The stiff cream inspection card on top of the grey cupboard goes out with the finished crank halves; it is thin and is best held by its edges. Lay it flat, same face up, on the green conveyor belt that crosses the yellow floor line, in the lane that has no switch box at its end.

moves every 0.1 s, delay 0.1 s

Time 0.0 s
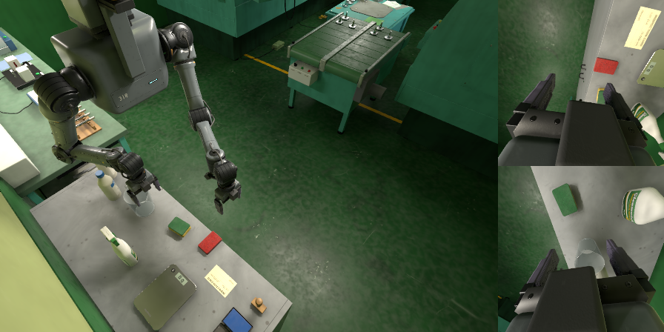C550 R390747416500600500434500425094e309710451 L477750408500600500434500425094e444704492

hold
B500500503
B500500512
B500500523
B500500535
B500500546
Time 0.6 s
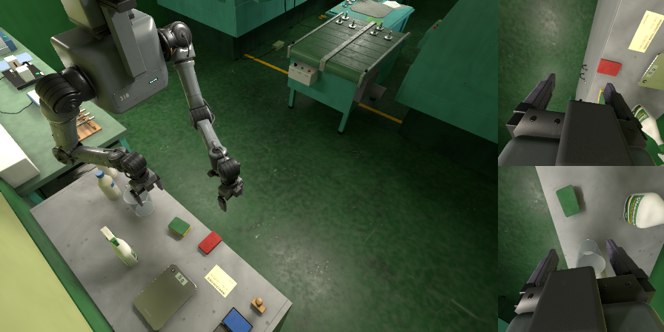C550 R394747417500600500437500422094e310710449 L481750413500600500437500422094e444704494

B500500555
B500500562
B500500568
B500500573
B500500576
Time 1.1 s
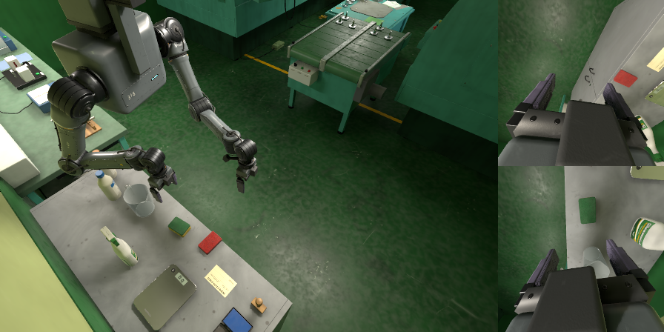C550 R412747423500600500457500410094e322710436 L498750439500600500457500410094e443704508

B500500577
B500500575
B500500572
B500500568
B500500562
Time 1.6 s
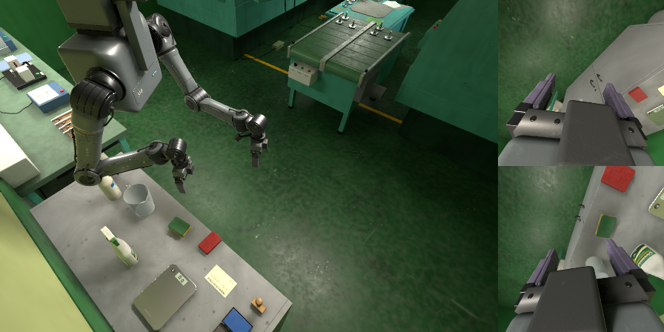C550 R431747436500600500484500401094e342710422 L509750476500600500484500401094e436704526

B500500554
B500500545
B500500535
B500500524
B500500512
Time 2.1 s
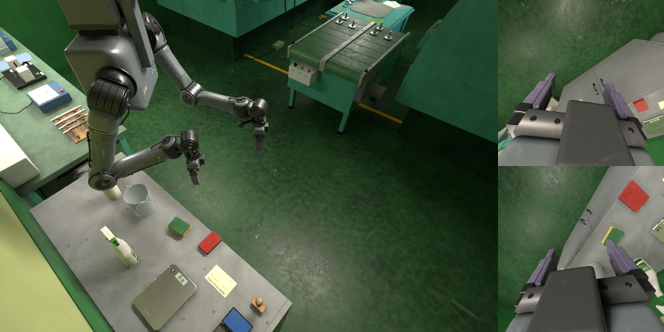C550 R440747446500600500502500400094e356710417 L510750499500600500502500400094e429704537

hold
hold
hold
hold
R503504488500503500500
R506509475500506500500
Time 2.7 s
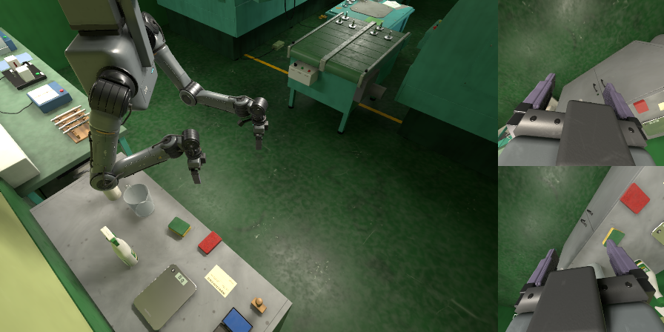C550 R441747447500600500503500400094e358710416 L510750501500600500503500400094e428704538

R509513463500508500500
R511515455500510500500
R512516450500510500500
R512516450500511500500
R512514449500511500500
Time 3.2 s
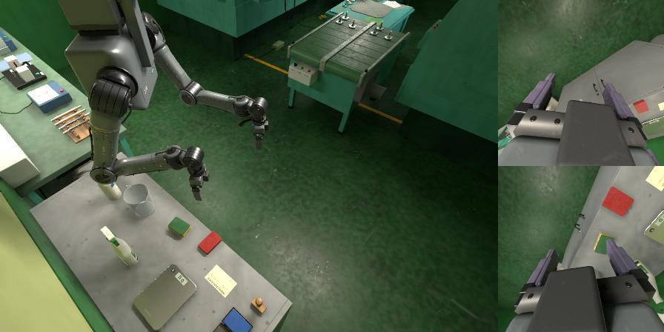C550 R447756423500600500485500401094e359713429 L510750501500600500503500400094e428704538

R513513449500511500500
R513513448499512500500
R513513448499512500500
R513511448499511500500
R514510448499511500500
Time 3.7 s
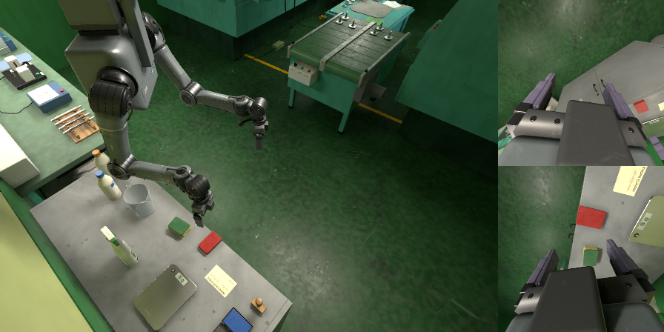C550 R452762398500600501466501406094e371717434 L510750501500600500503500400094e428704538

R514509447499512500500
R513509447499511500500
R513508448499511500500
R513507449499511500500
R512505454499510500500
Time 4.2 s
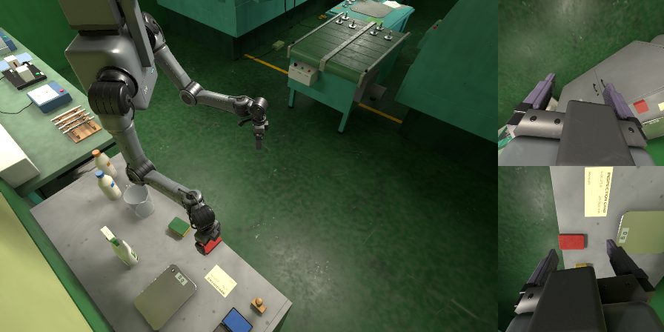C550 R460768367500600501445500417094e395718424 L510750501500600500503500400094e428704538

R510503461500509500500
R508502470500507500500
R506501479499504499500
R503501490
hold
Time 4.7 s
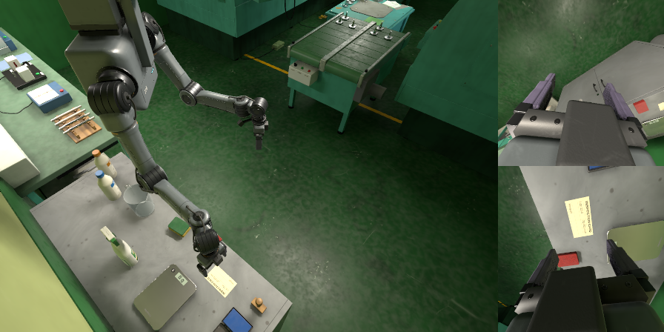C550 R464770351500600501435500424094e404715416 L510750501500600500503500400094e428704538

R500500500
hold
hold
R500504500e500503498 L500504500e500504500
R500510500e500510498 L500510500e500510500
R500516500e500517499 L500516500e500517500
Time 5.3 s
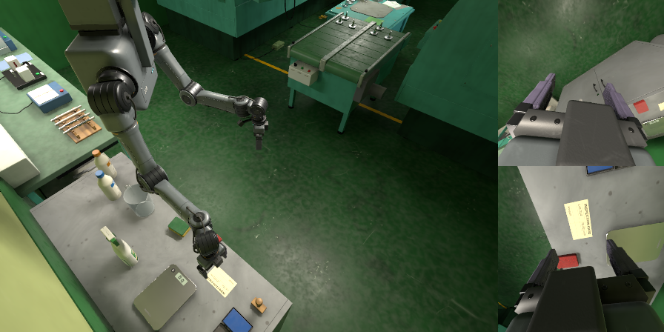C550 R464771350500600500435500424094e404716416 L510751501500600500503500400094e428705538

R500522500e500520500 L500522500e500520500
R500527500e501521501 L500527500e499521500
R500525500e501521501 L500526500e499521500
R500521500e500521500 L499522500e499521500
R500519500e499521500 L500519500e500521500
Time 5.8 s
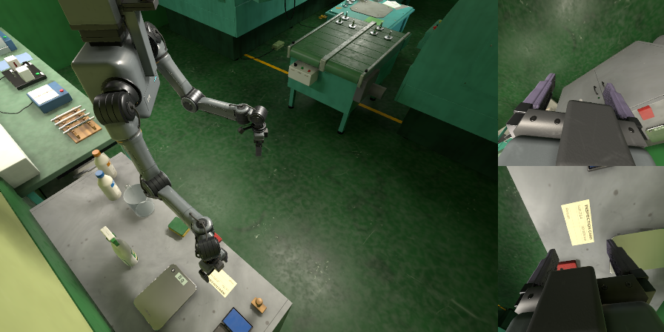C550 R464783350500600500435500424094e405726416 L510764501500600500503500400094e428715538

R500521500e499521500 L500521500e500521500
R500521500e500521500 L500521500e500521500
R500520500e500520499 L500520500e500521500
R500520500e499521499 L500519500e500521500
R500521500e499521500 L500520500e500521500
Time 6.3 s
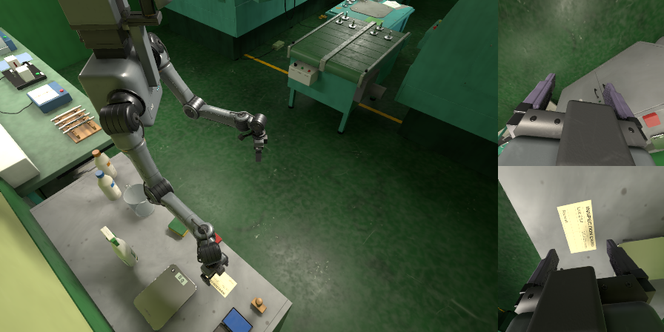C550 R464794350500600500435500424094e405738416 L510775501500600500503500400094e428727538

R500520500e499521500 L500520500e500521500
R500516500e498521498 L500516500e501520500
R500509500e498515498 L500510500e501515500
Re499506499
hold
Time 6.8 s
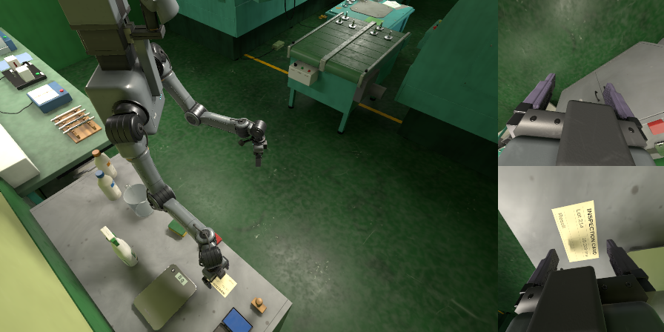C550 R464803350500600500435500424094e404749416 L510784501500600500503500400094e428738538

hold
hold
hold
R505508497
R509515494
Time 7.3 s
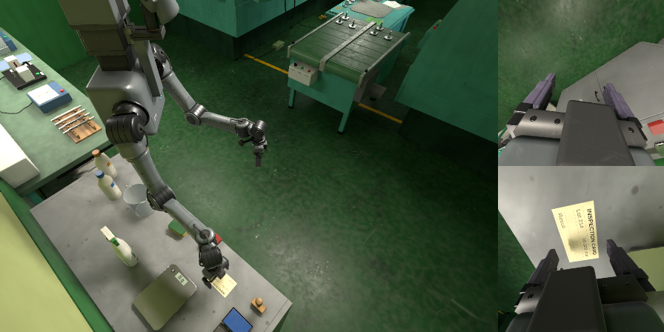C550 R464804350500600500435500424094e404748416 L510784501500600500503500400094e428738538

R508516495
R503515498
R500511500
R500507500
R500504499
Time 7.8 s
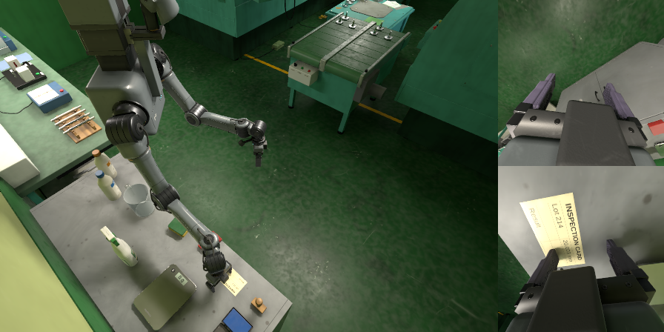C550 R467811348500600500435500424094e409747416 L510784501500600500503500400094e428738538

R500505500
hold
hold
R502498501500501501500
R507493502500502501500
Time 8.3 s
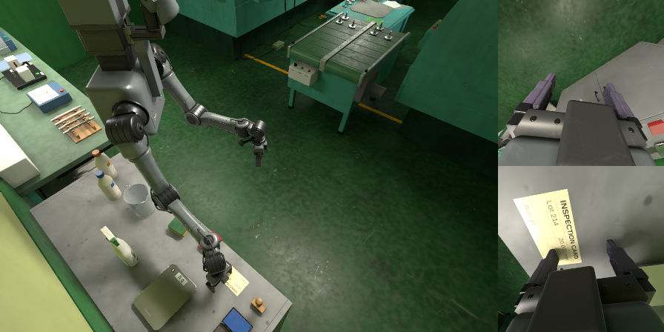C550 R467811348500600501435501424094e410747416 L510784501500600500503500400094e428738538

R517491502499502500500
R524493502499502500500
R524498503
R520502503500501500500
R513506502
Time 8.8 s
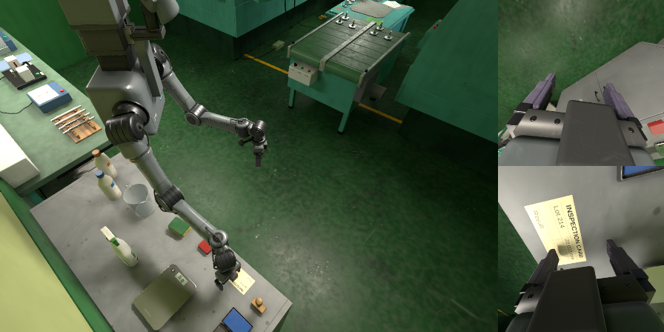C550 R478809350500600500432500427094e416744412 L510784501500600500503500400094e428738538

R508507501
R503506501
R501505500
R500505500
R499505500
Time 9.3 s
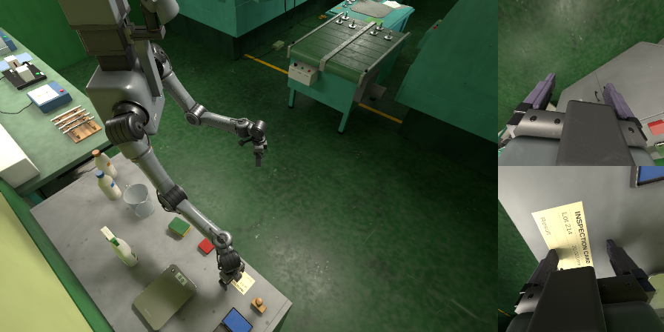C550 R480811350500600500432500427094e419744412 L510784501500600500503500400094e428738538

hold
hold
R499495501
R499486501
R503483500
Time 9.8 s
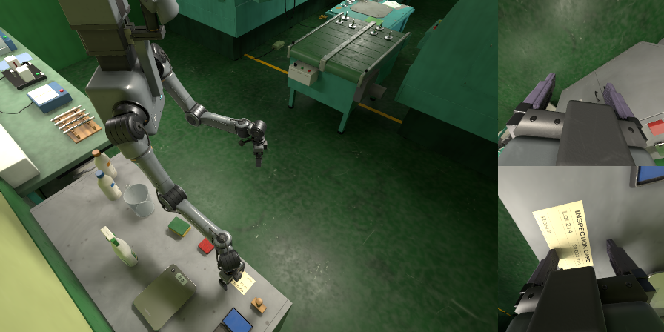C550 R480810350500600500432500427094e418744413 L510784501500600500503500400094e428738538

R507487500
R512494502500499500500
R515501503500498500500
R512508502
R507511501
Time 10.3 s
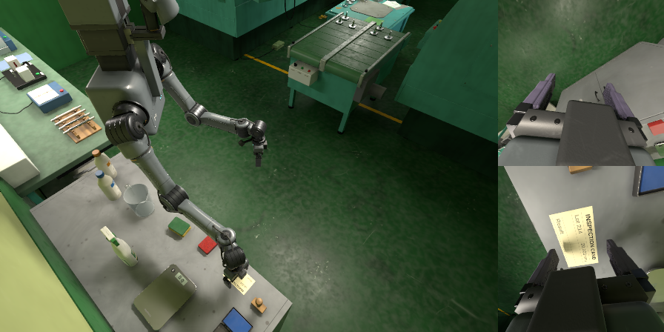C550 R486806351500600500433500426094e420743411 L510784501500600500503500400094e428738538

R502512500
R501511500
R500508500
R500506500
R500505500
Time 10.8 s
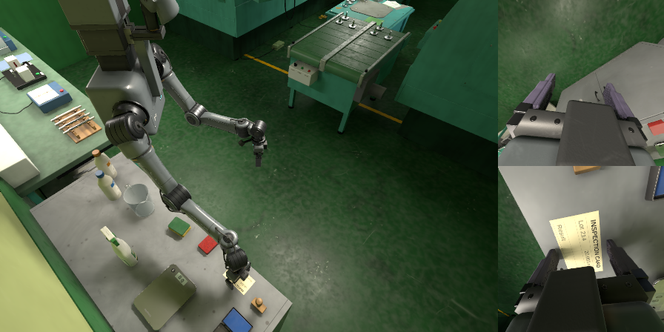C550 R487812351500600500433500426094e423741411 L510784501500600500503500400094e428738538

R500505500
R500506500
hold
hold
R500505500
R500504500500500500477
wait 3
R499504500
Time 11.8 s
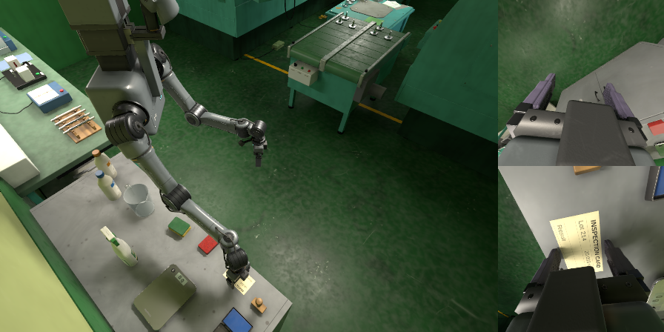C550 R487812351500600500433500425079e423741411 L510784501500600500503500400094e428738538

hold
R498503499
R498499499500500500495
R498494499500499500500
R499485500500493500500
R500479500500487500500
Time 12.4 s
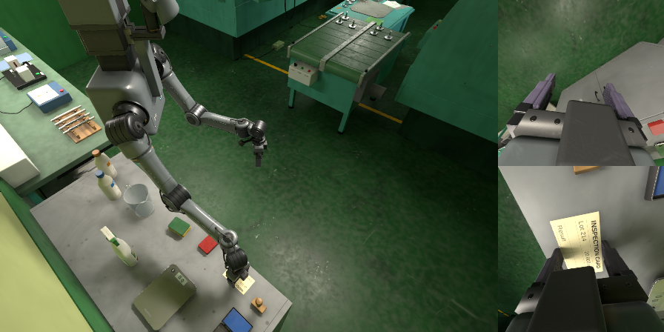C550 R487811351500600500433500425075e423742411 L510784501500600500503500400094e428738538

R500475500500484500500
R500474500500484500500
R500473500500484500500
R500474500501483500500
R500476500501483500500
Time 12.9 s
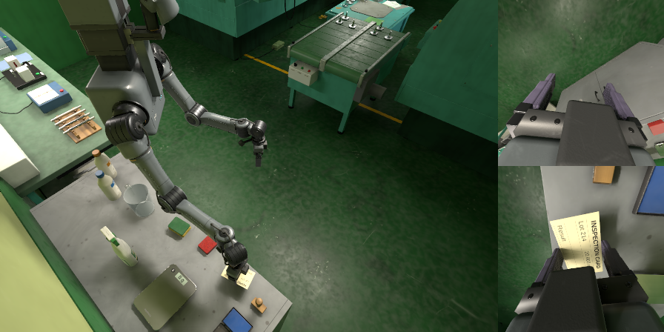C550 R487797351500600499457499410075e418743409 L510784501500600500503500400094e428738538

R500478500500484500500
R500482500500484501500
R500486500500485501500
R501492499500491500500
hold
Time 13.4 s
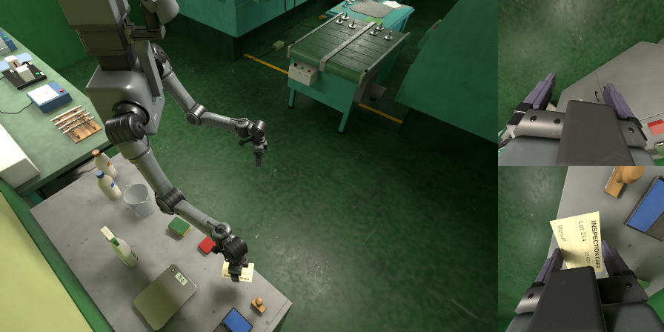C550 R487785351500600500489500401075e418742408 L510784501500600500503500400094e428738538

hold
hold
B502503502
B506508505
B510513509
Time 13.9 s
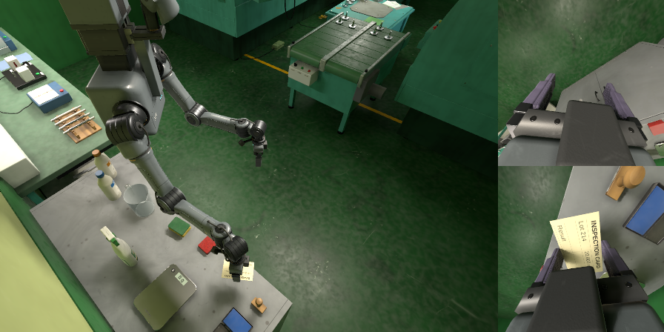C550 R488785351500600500489500401075e418742408 L510784502500600500503500400094e428738539

B514519513
B517524517
B520530520
B524535523
B527539526
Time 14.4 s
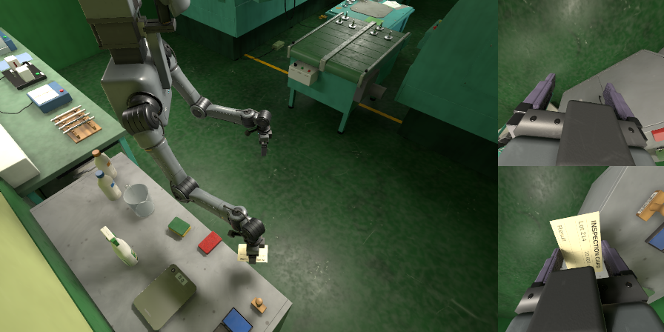C550 R507786375500600500496500400075e434742427 L519784527500600500510500401094e435738558

B530542529
R500500501 B532546531
B535550533
B536553535
B538555537
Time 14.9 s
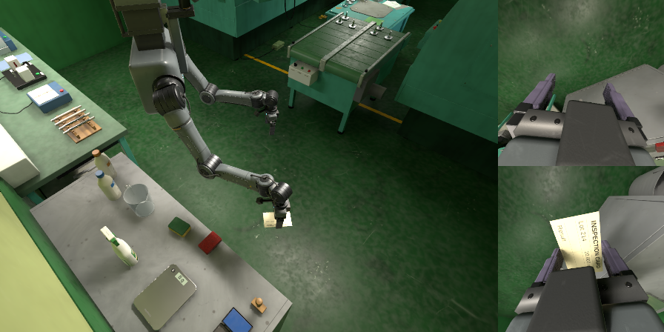C550 R538785419500600500509500400075e459742462 L531784571500600500522500403094e444738592

B539557539
B540558539
B540559539
B540559539
B540559540
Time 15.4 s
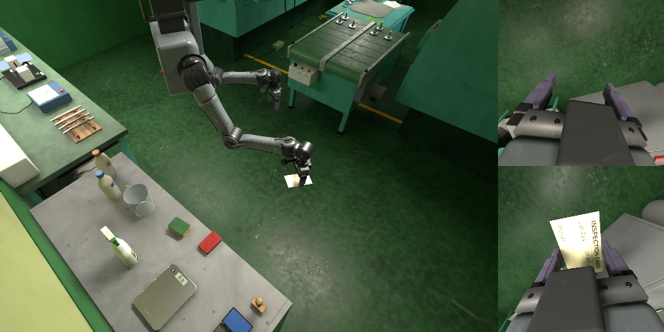C550 R567785478500600500524500403075e483742508 L538784627500600500537500407094e448738634

B539558539
B538556538
B537554536
B536552535
B534549533
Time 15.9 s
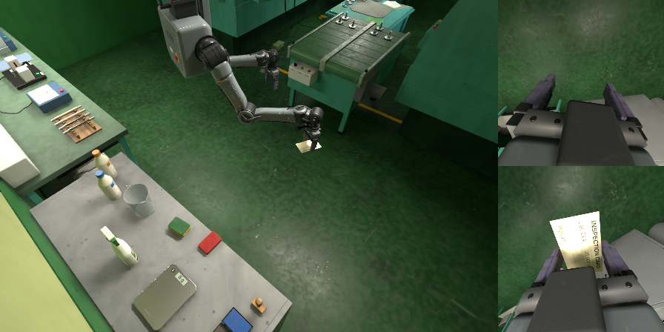C550 R585786532500600500536500407075e496742546 L537784676500600500549500413094e447738668

B531545531
B529541528
B526537525
B523533522
B520528519
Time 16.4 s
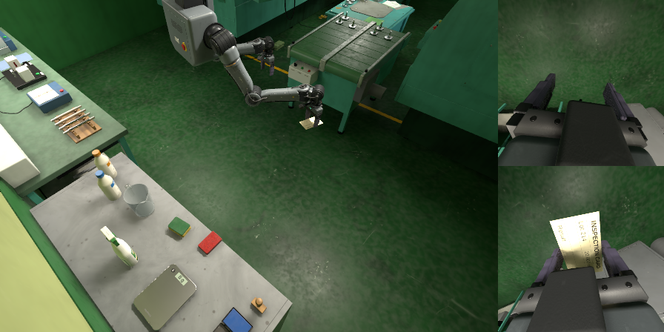C550 R595786579500600500546500411075e505742585 L531784716500600500558500418094e442738700

B516522515
B512516511
L500500498 B508511508
B504506504
B503501502
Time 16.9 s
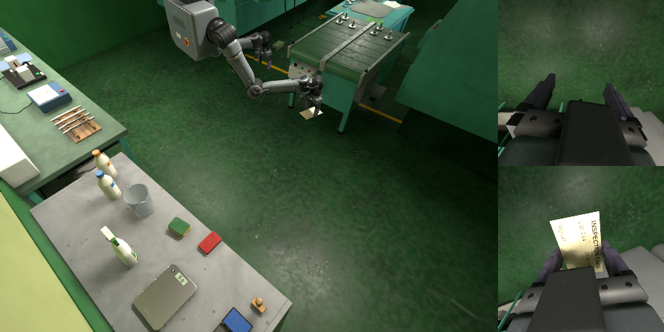C550 R597786599500600500550500413075e508742604 L527784734500600500562500421094e439738715

B505496505
B510492511
B516488517
B522484523
B527480528
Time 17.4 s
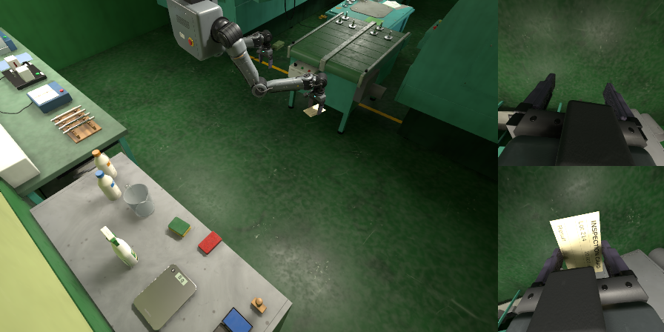C550 R605786606500600500553500416075e514742606 L530784737500600500565500424094e442738716

B532476533
B536473538
B540470543
B544468546
B548465550
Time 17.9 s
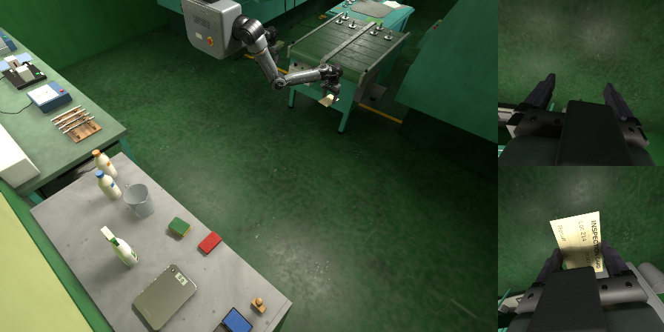C550 R638786637500600500566500425075e549742625 L542784755500600500576500435094e459738720

B551463553
B554461555
B556460557
B557460559
B558459560
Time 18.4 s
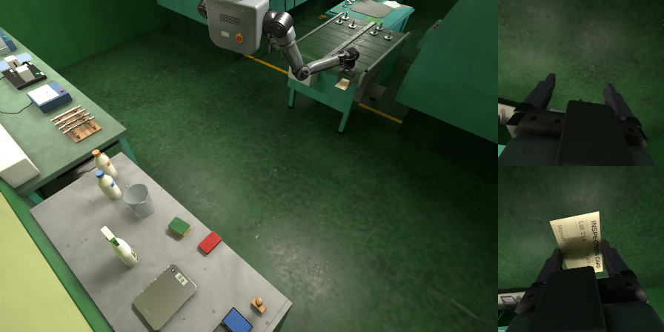C550 R669785681500600500579500439075e581742648 L553784779500600500587500451094e476738727

B558458560
B558459560
B558459559
B556460558
B554461556
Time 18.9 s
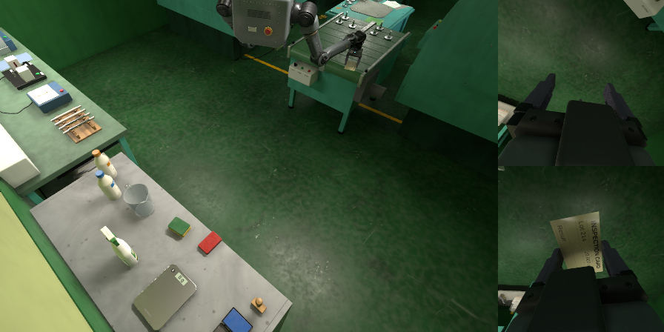C550 R696785747500600500592500461075e622742697 L560784812500600500597500474094e500738745

B551463553
B548465550
B545468547
B541470543
B537473539
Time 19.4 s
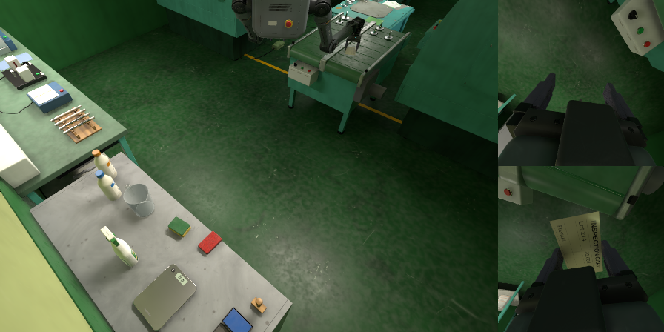C550 R705785795500600500597500477075e639742729 L559784836500600500600500491094e511738757

B532476534
B527479529
B522483523
B517487518
B511491512
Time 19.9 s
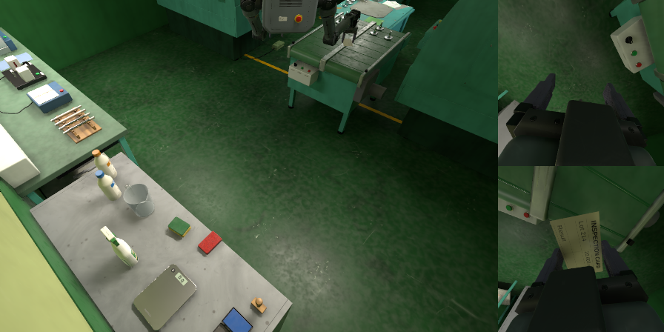C550 R706785827500600500599500489075e648742756 L556784851500600500600500502094e518738768

B506495506
hold
hold
hold
hold
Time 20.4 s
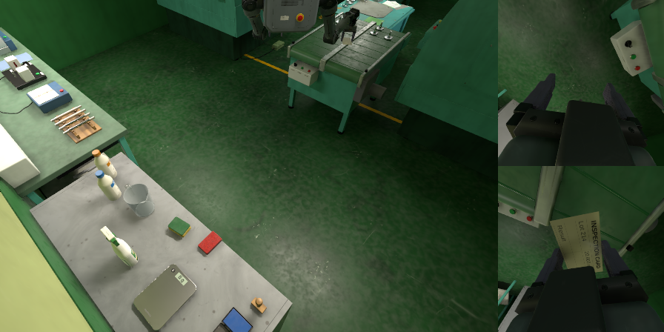C550 R706786831500600500600500490075e650742762 L556784853500600500600500504094e519738771

hold
R500502500 L500502500
R500506500e500506500 L500506500e500506500
R500513500e500514500 L500513500e500514500
R500519500e500520500 L500519499e500520500
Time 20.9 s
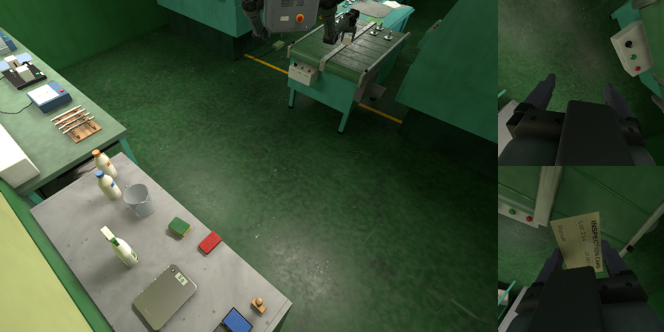C550 R706789831500600500600500490075e650745762 L556787853500600500600500504094e519741771

R500524500e500521500 L500524499e500521500
R500525500e499521500 L500525500e500521500
R500523500e499521500 L500524501e500521500
R500521500e500521500 L500522500e500521500
R500520500e500521500 L500520500e500521500
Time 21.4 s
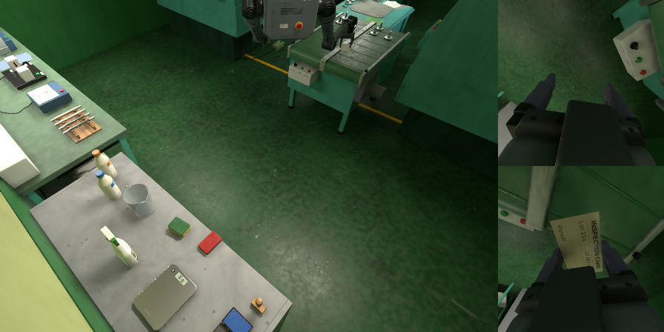C550 R706801831500600500600500490075e649755762 L556799853500600500600500504094e519750771

R500520500e500521500 L500519500e500521500
R500521500e500521500 L500521500e500521500
R500520500e500521500 L500521500e500521500
R500521500e500521500 L500521500e500521500
R500521500e500521500 L500521500e500521500
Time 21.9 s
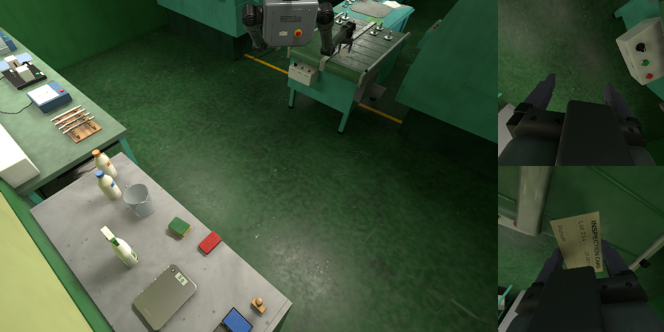C550 R706812831500600500600500490075e649766762 L556811853500600500600500504094e519762771

R500521500e500521500 L500521500e500521500
R500518500e501521500 L500518500e500521500
R500512500e502518500 L500512500e500519500
Re501510500
hold
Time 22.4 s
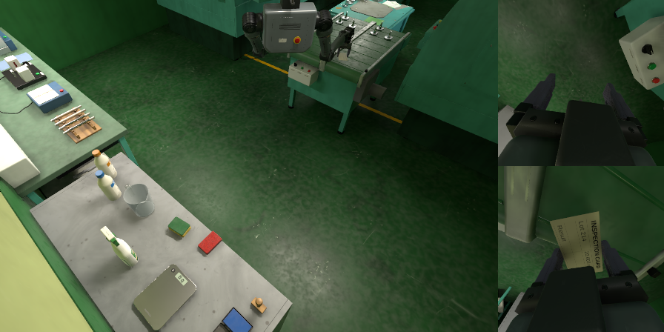C550 R706821831500600500600500490075e650777762 L556820853500600500600500504094e519773771

hold
hold
hold
R504502500500496500500
R509502501500491500500
R513502502500487500500
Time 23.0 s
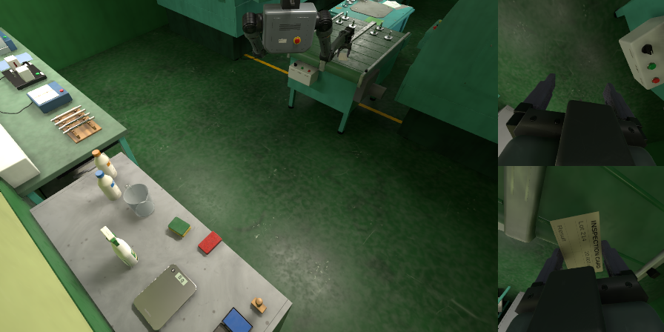C550 R706821831500600500600500493075e650778762 L556819853500600500600500504094e519773771

R515502502500484500500
R516503502500483500500
R517504502500482500500
R517505502500482500500
R516505502501482500500
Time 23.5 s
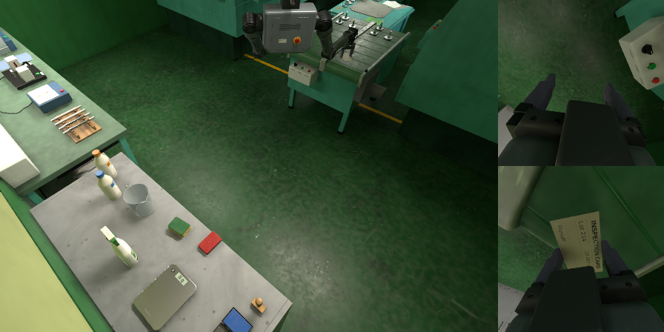C550 R715823833500600499597500526075e655774767 L556819853500600500600500504094e519774771

R515506502501483500500
R515507502500483499500
R515508502500482499500
R514510502500482500500
R512511502500483500500
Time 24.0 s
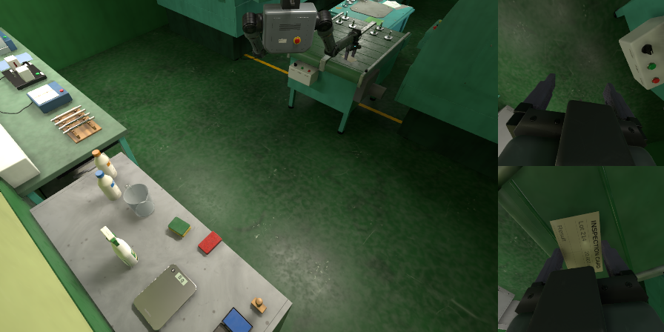C550 R723826834500600500584500554075e660770769 L556819853500600500600500504094e519774771

R510513501500484500500
R506513500500487500500
R503511500501492500500
R502508501
R501505500500499500500
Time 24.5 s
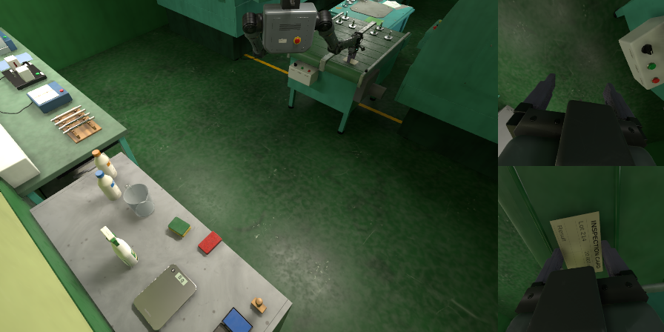C550 R728833834500600500567500574075e666766770 L556819853500600500600500504094e519774771

R500502500
R500501500
hold
hold
hold
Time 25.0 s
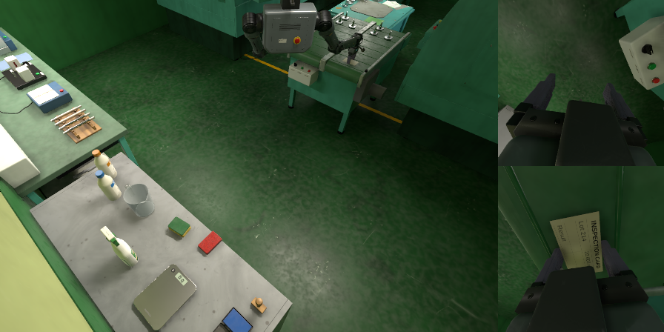C550 R728834834500600500567500575075e666766770 L556819853500600500600500504094e519774771

R500502500
R500505500
R500506500
R500505500
R500505500
R500506500
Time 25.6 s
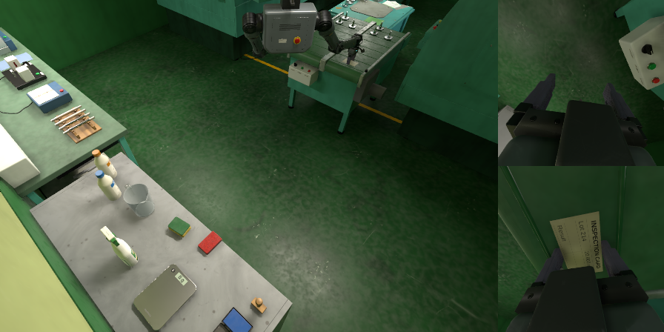C550 R728837834500600500567500575075e666766770 L556819853500600500600500504094e519774771

R500500500
hold
hold
hold
hold
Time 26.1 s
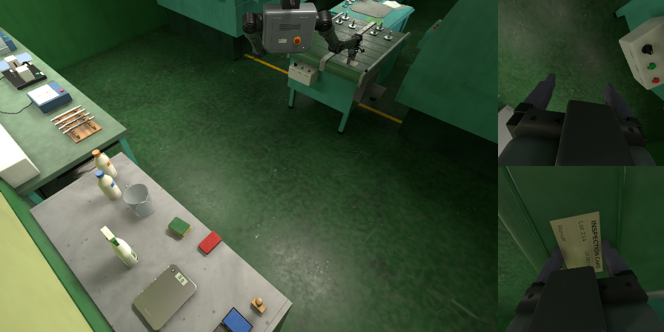C550 R728837834500600500567500575075e666766770 L556819853500600500600500504094e519774771

hold
R500500499500500500519
hold
hold
hold
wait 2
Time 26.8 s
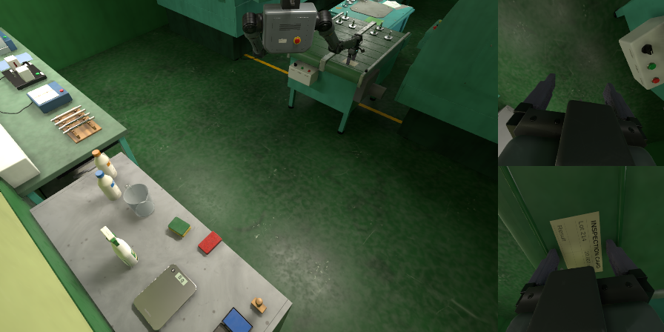C550 R728837834500600500567500575094e666766770 L556819853500600500600500504094e519774771

R500498500
R500490500
R500481500
R500471500
R499462501
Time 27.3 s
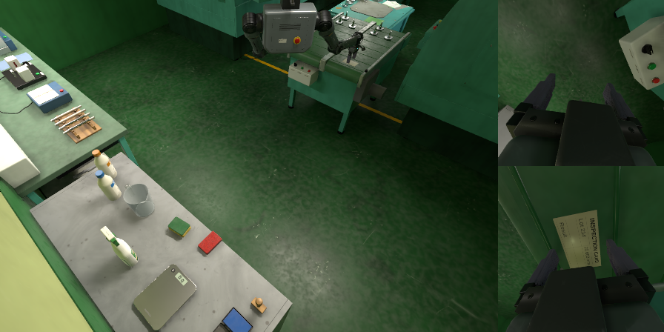C550 R728831834500600500567500574094e666766770 L556819853500600500600500504094e519774771

R499455501
R500453500
R501459500
R500470500
R500484500
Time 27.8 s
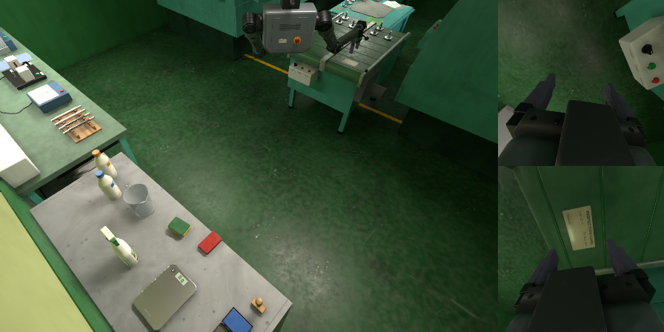C550 R728808834500600500567499574094e663766772 L556819853500600500600500504094e519773771

hold
hold
hold
hold
hold
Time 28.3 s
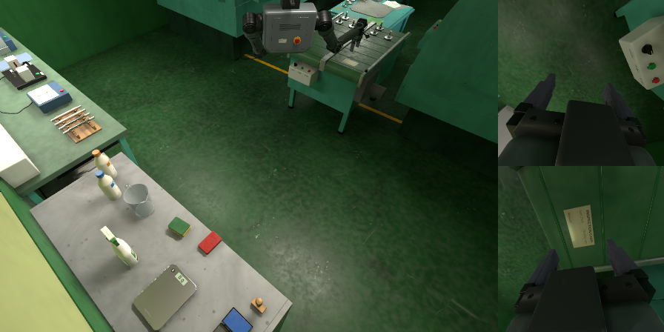C550 R728805834500600500567500575094e663766773 L556819853500600500600500504094e519774771

hold
hold
hold
hold
hold
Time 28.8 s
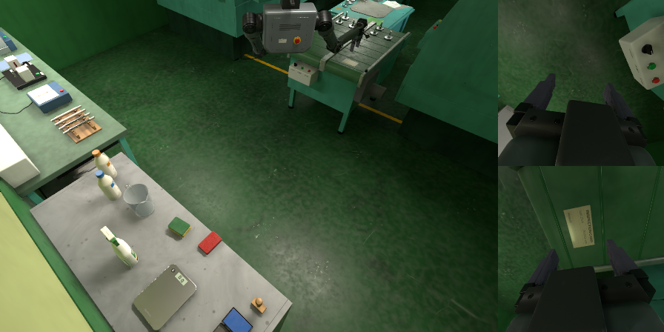C550 R728805834500600500567500575094e664766773 L556819853500600500600500504094e519774771

done
